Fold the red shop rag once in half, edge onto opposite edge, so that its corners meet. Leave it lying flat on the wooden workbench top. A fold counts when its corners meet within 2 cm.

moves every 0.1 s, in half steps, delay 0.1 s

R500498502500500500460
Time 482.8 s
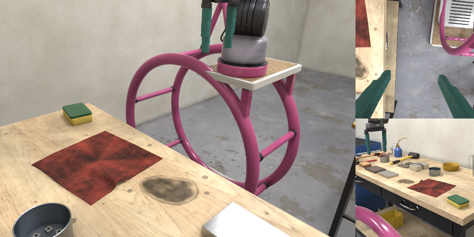C526 R525538426500600500572500570080e557416498

R490500492500504500460
R471504479500510500460
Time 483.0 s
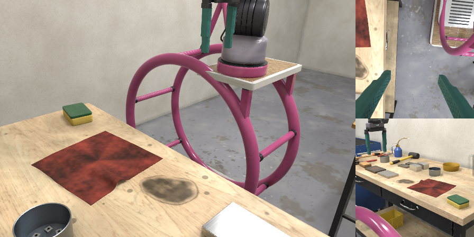C526 R524538426500600500572500569080e557416497

R452516464500518500500
R440532452500522500500
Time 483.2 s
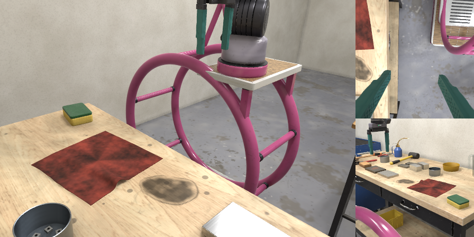C526 R519539422500600500577500564050e554417491

R436548449498526500477
R438558451498526500500
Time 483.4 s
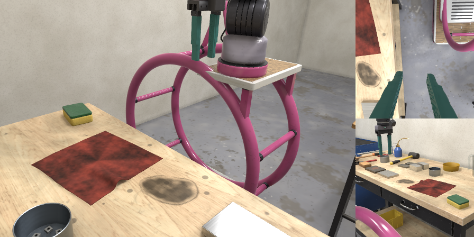C526 R512544416501600500582499557027e549419482

R442564456500526502500
R446568458500526502500
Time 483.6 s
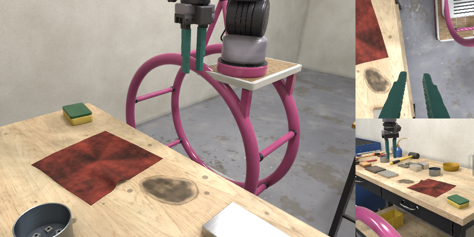C526 R506551411500600501587499549027e544423472

R452572462498526502500
R453576466498526500500
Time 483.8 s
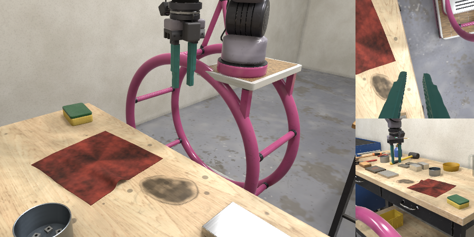C526 R501559406500600501592500540027e539427463

R457580468498526500500
R461584470498526502500
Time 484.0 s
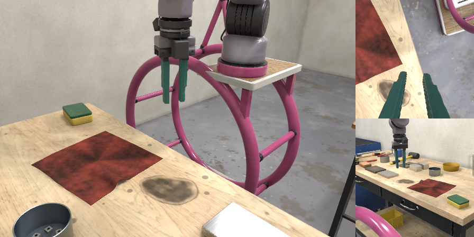C526 R496568402501600501595499531027e534432455

R469580473498524502500
R475576481498522500500
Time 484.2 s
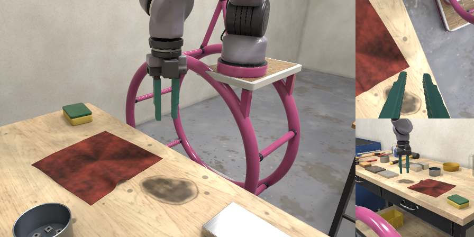C526 R493577399500600500597500522027e531438448

R482564489500520500500
R490552492500516500500
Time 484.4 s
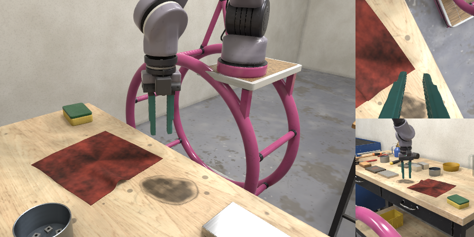C526 R490585397501600501599499515027e527443442

R496532498498508502500
hold
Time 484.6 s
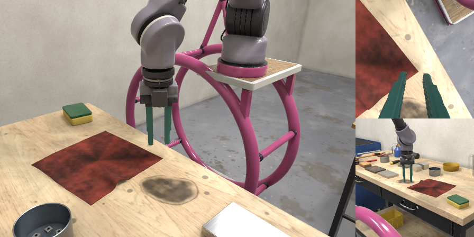C526 R490589397500600500599500511027e526446440

R500498502
hold
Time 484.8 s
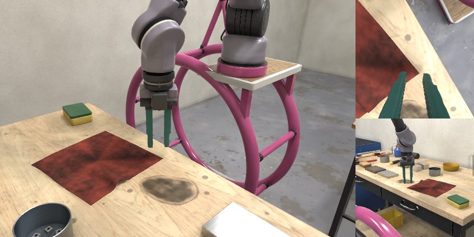C526 R490589397500600500599500511027e526446440

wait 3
R502496504
hold
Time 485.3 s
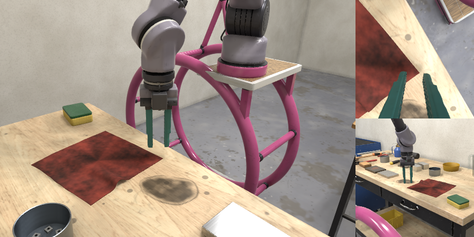C526 R490589397500600500599500512027e526445440

hold
R500496502
R500498502
R500502500500502500500
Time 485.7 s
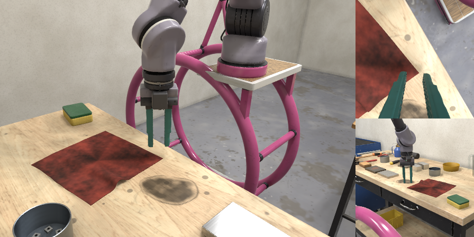C526 R490589397500600500599500512027e526445440

R500508500
R500508500
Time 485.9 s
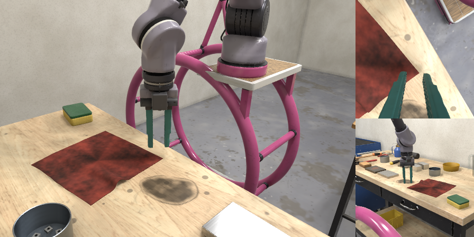C526 R490590397500600500599500511027e526446439

R500508500
R500506500
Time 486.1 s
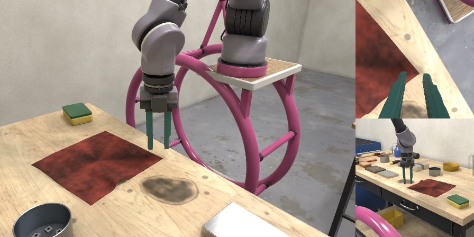C526 R490591396500600500599500511027e526447439

R500508500
R498506500
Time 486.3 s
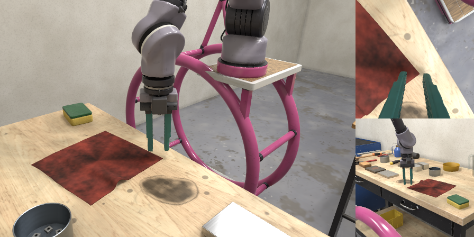C526 R490592396500600500599500511027e525447438

R498506498
R500506498
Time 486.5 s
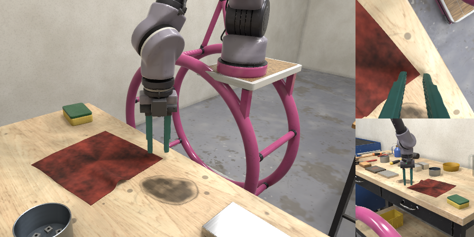C526 R489593396500600500599500511027e525448437

R500508500
R500510502
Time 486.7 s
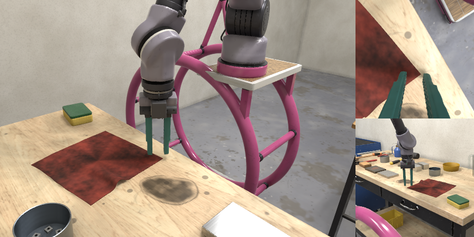C526 R490594396500600500599500511027e525449437

R500510502
R500508502
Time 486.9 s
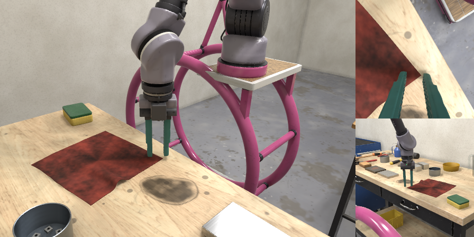C526 R490595396500600500599500511027e524450436

R500508502
R500508502
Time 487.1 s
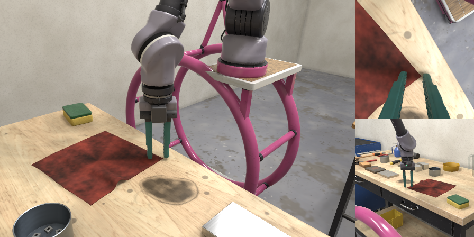C526 R490596395500600500599500511027e524450435

R500510502
R500510504
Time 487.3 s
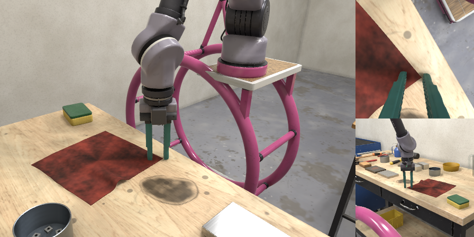C526 R489597395500600500599500511027e523451435

R500498502
hold
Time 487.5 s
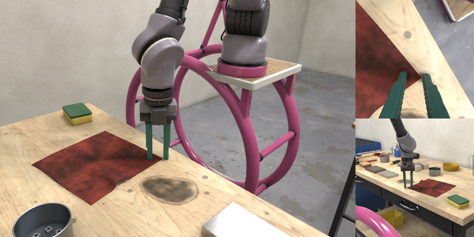C526 R490597395499600500599501511027e524451435

hold
R502498504
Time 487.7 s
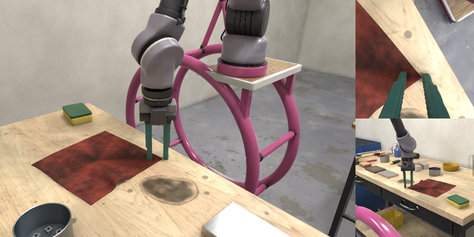C526 R489597395500600500599500511027e523451435

hold
hold
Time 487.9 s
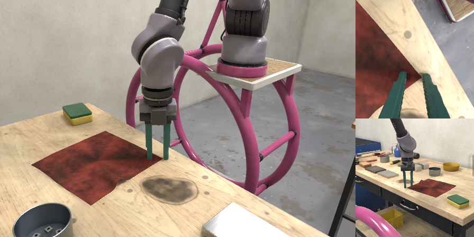C526 R489597395500600500599500511027e523451435

R500500504
R500502504
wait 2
R500502502500500498495
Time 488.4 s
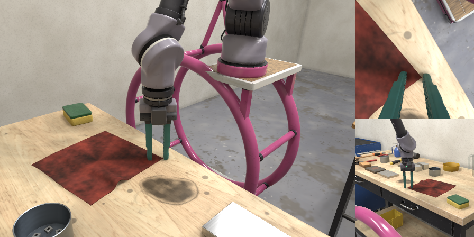C526 R489597396499600500599501511027e523451435

hold
hold
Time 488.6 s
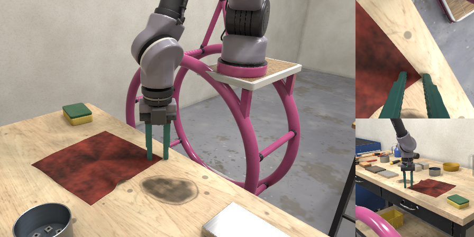C526 R489597395500600500599500511027e523451435

hold
R502502504500500500495
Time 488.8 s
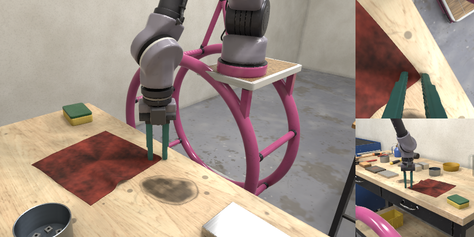C526 R489597395500600500599500511022e523451435

hold
R504502502500500500495
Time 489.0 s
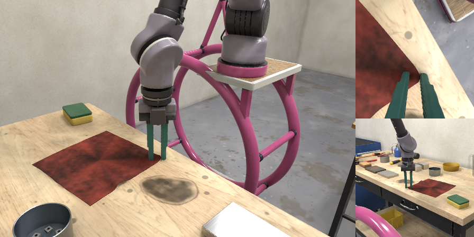C526 R489597396500600500599500511018e523451435

R502502502
R502502502500500500496
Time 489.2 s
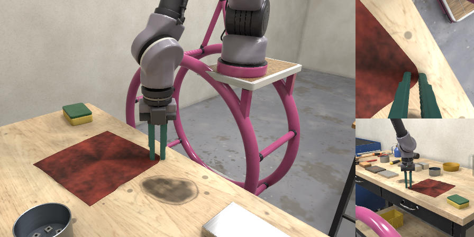C526 R489597396499600500599501511013e523451435

hold
R502504504500500498497
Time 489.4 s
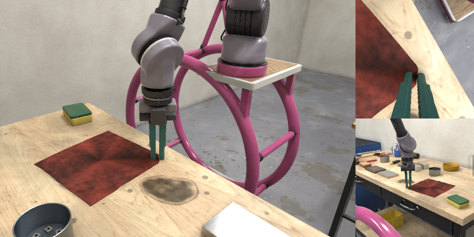C526 R489597395499600500599501511009e523451435

hold
R502502502500500500497
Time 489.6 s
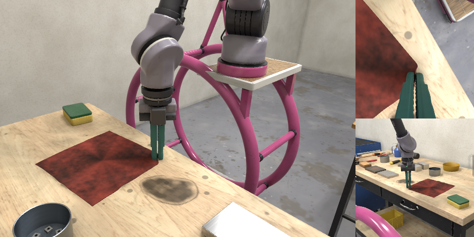C526 R489597396500600500599500511003e523451435

hold
hold
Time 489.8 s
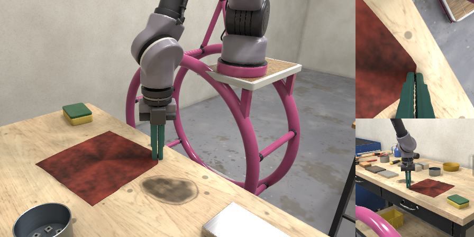C526 R489597395499600500599501511002e523451435

R502502504500500498504
hold
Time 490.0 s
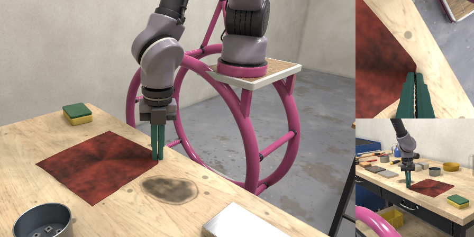C526 R489597395500600500599500511002e523451435

hold
hold
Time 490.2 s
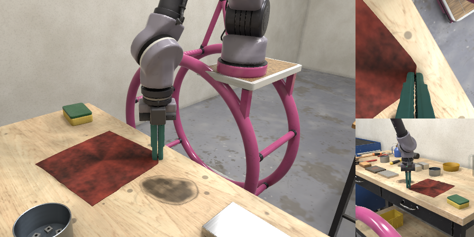C526 R489597396500600500599500511002e523451435

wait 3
R490482508500504500500
R479464513500512500500
R467452513500524500500
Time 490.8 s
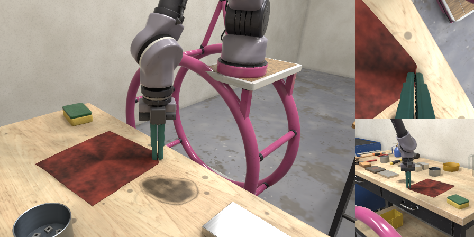C526 R488595396500600500600500509002e523449437

R460450512500532500500
R454452506500536500500
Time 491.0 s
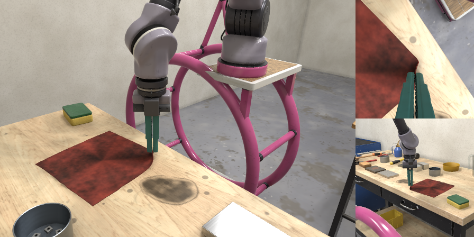C526 R484590397500600500600500499002e524447439

R450456502500536500500
R444464498500536500500
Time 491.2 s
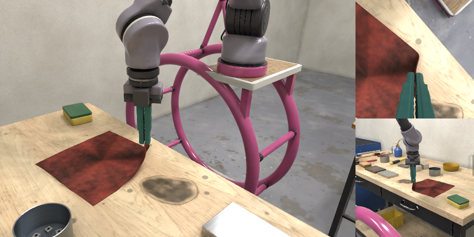C526 R479585398500600500599500485002e524446440

R440470497500538500500
R438478499500538500500
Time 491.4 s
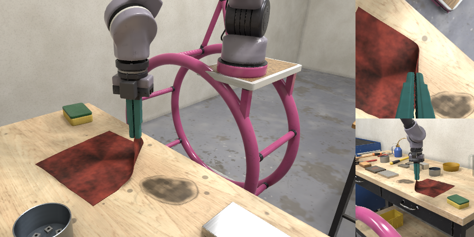C526 R473582397500600500596500472002e523447440

R438482503500538500500
R438484513500536500500
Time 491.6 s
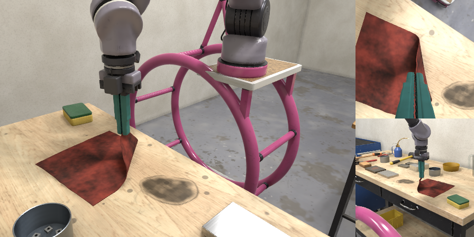C526 R466580397500600500591500459002e521449439

R439488521500536500500
R441490530500538500500
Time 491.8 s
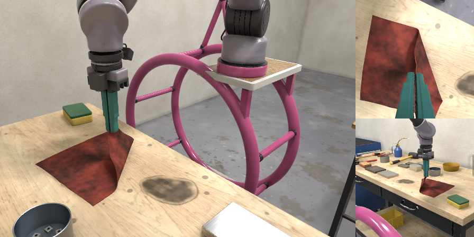C526 R460579398500600500585500447002e519450439

R446492538500538502500
R450496546500536502500
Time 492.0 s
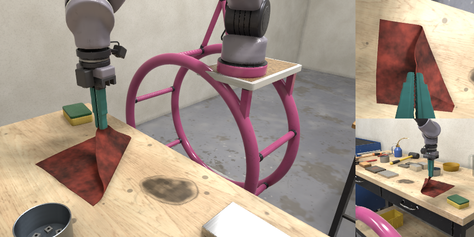C526 R454578401500600500577500436002e517451439

R456500552500536500500
R464504556500538500500
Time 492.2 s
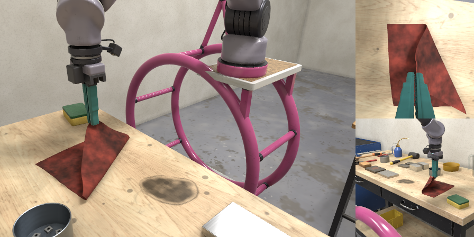C526 R448578406500600500567500426002e514452440

R472510557500538500500
R488522557500536500500
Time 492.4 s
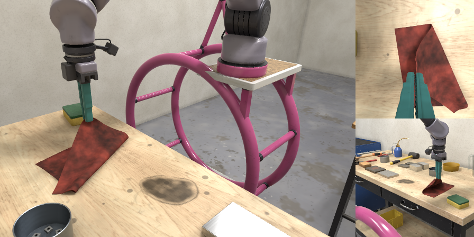C526 R445579411500600500556500417002e513452441

R502532554500536500500
R520538545500538500500
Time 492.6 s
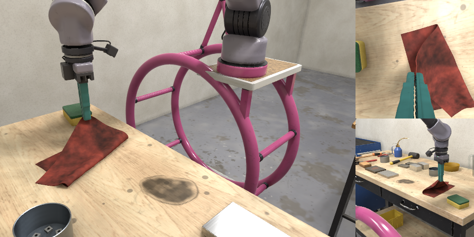C526 R444582417500600500545500411002e512453441

R530542537500538502500
R535540529500534502500
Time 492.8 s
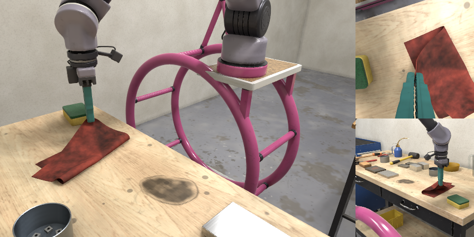C526 R446586421500600500532500405002e512454440

R535536523500530500500
R531530519500520498500
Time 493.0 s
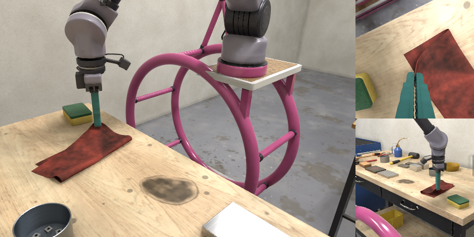C526 R449591424500600500520500402002e513454438

R525524515500512500500
R514512509
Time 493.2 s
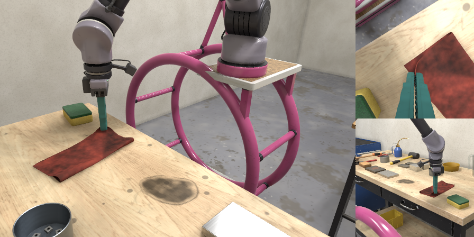C526 R452594426500600500514500401002e513455438

hold
R502498502
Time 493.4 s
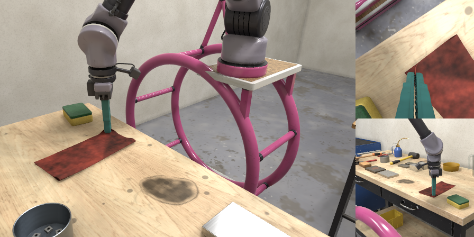C526 R454595426500600500512500401002e513455438

R500498502
R500498502500500500526
hold
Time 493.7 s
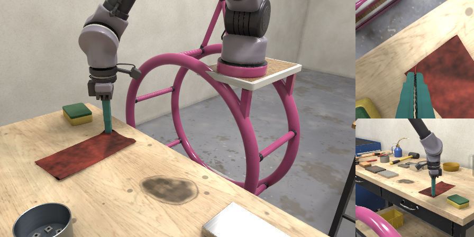C526 R454595426500600500512500401002e513455438

hold
hold
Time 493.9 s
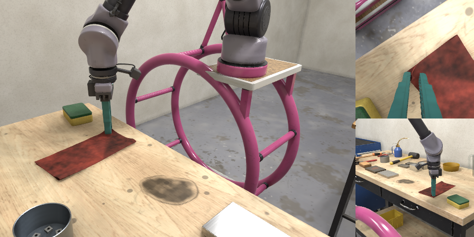C526 R454595426500600500512500401028e513455438

hold
R500500504
R500502508
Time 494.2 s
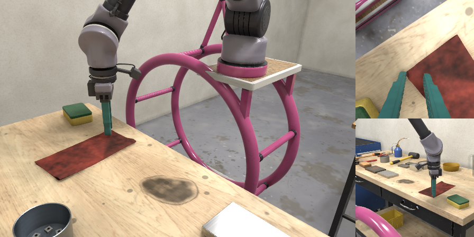C526 R454595426500600500512500401028e513455438

R499502518
R497500528
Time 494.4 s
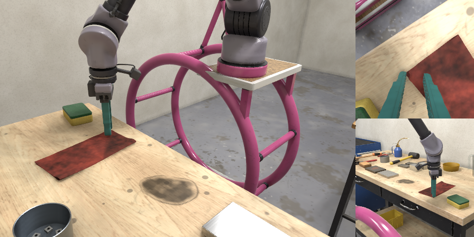C526 R453596427500600500512501401028e512455438

R497498534
R499494534
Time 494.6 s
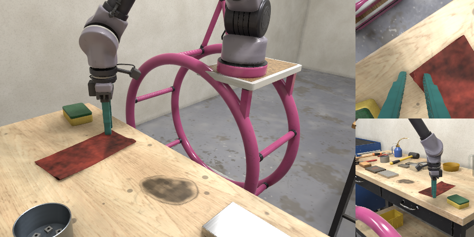C526 R453596430500600500512500401028e511454440

R497482528
R497468522
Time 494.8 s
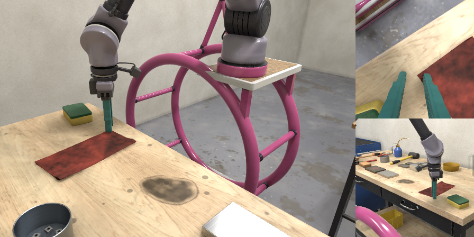C526 R453596434500600500512500401028e510453442

R499440518
R501414512
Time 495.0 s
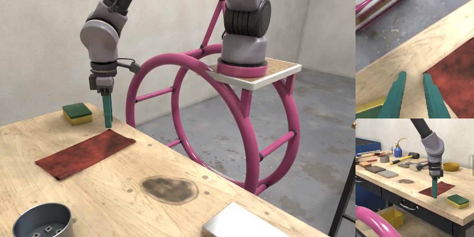C526 R452592436500600500512500401028e513449444

R500396508
R500394506
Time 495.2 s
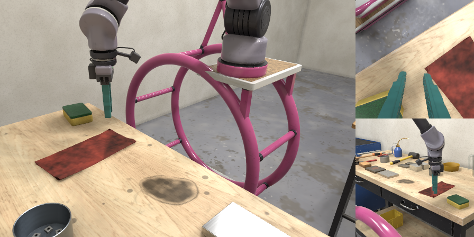C526 R452582436500600500512500401028e518444447

R500406504
R502428502
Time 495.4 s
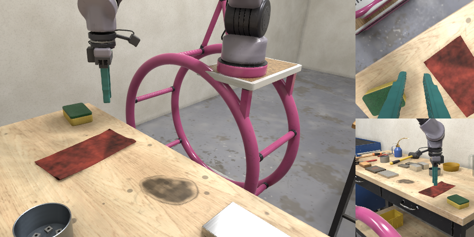C526 R452571437499600500512500401028e523439451

R500458502
R500484502
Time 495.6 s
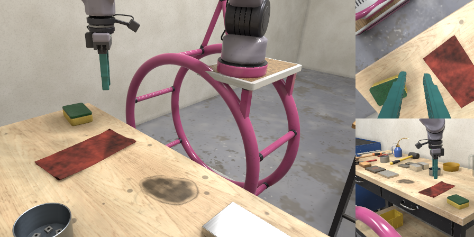C526 R452564437500600500512500401028e525437453

hold
hold
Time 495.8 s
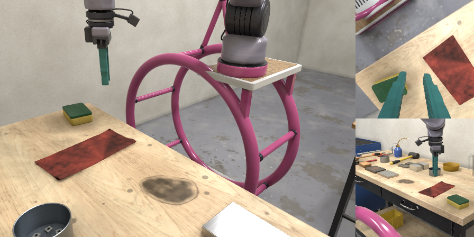C526 R452563437500600500512500401028e525437453

hold
hold
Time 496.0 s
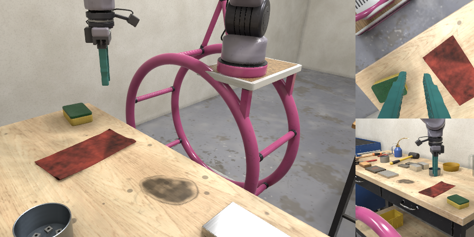C526 R452564437500600500512500401028e525437453

hold
hold
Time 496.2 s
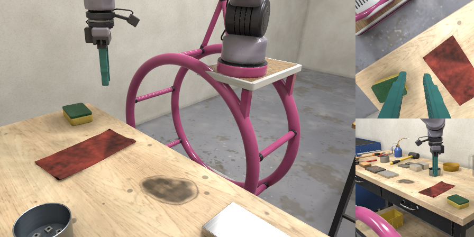C526 R452564437500600500512501401028e525437453

hold
hold
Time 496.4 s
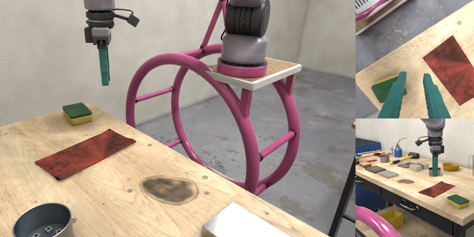C526 R452564437500600500512500401028e525437453

hold
hold
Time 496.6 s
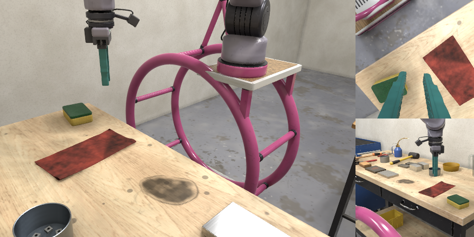C526 R452564437500600500512500401028e525437453

done
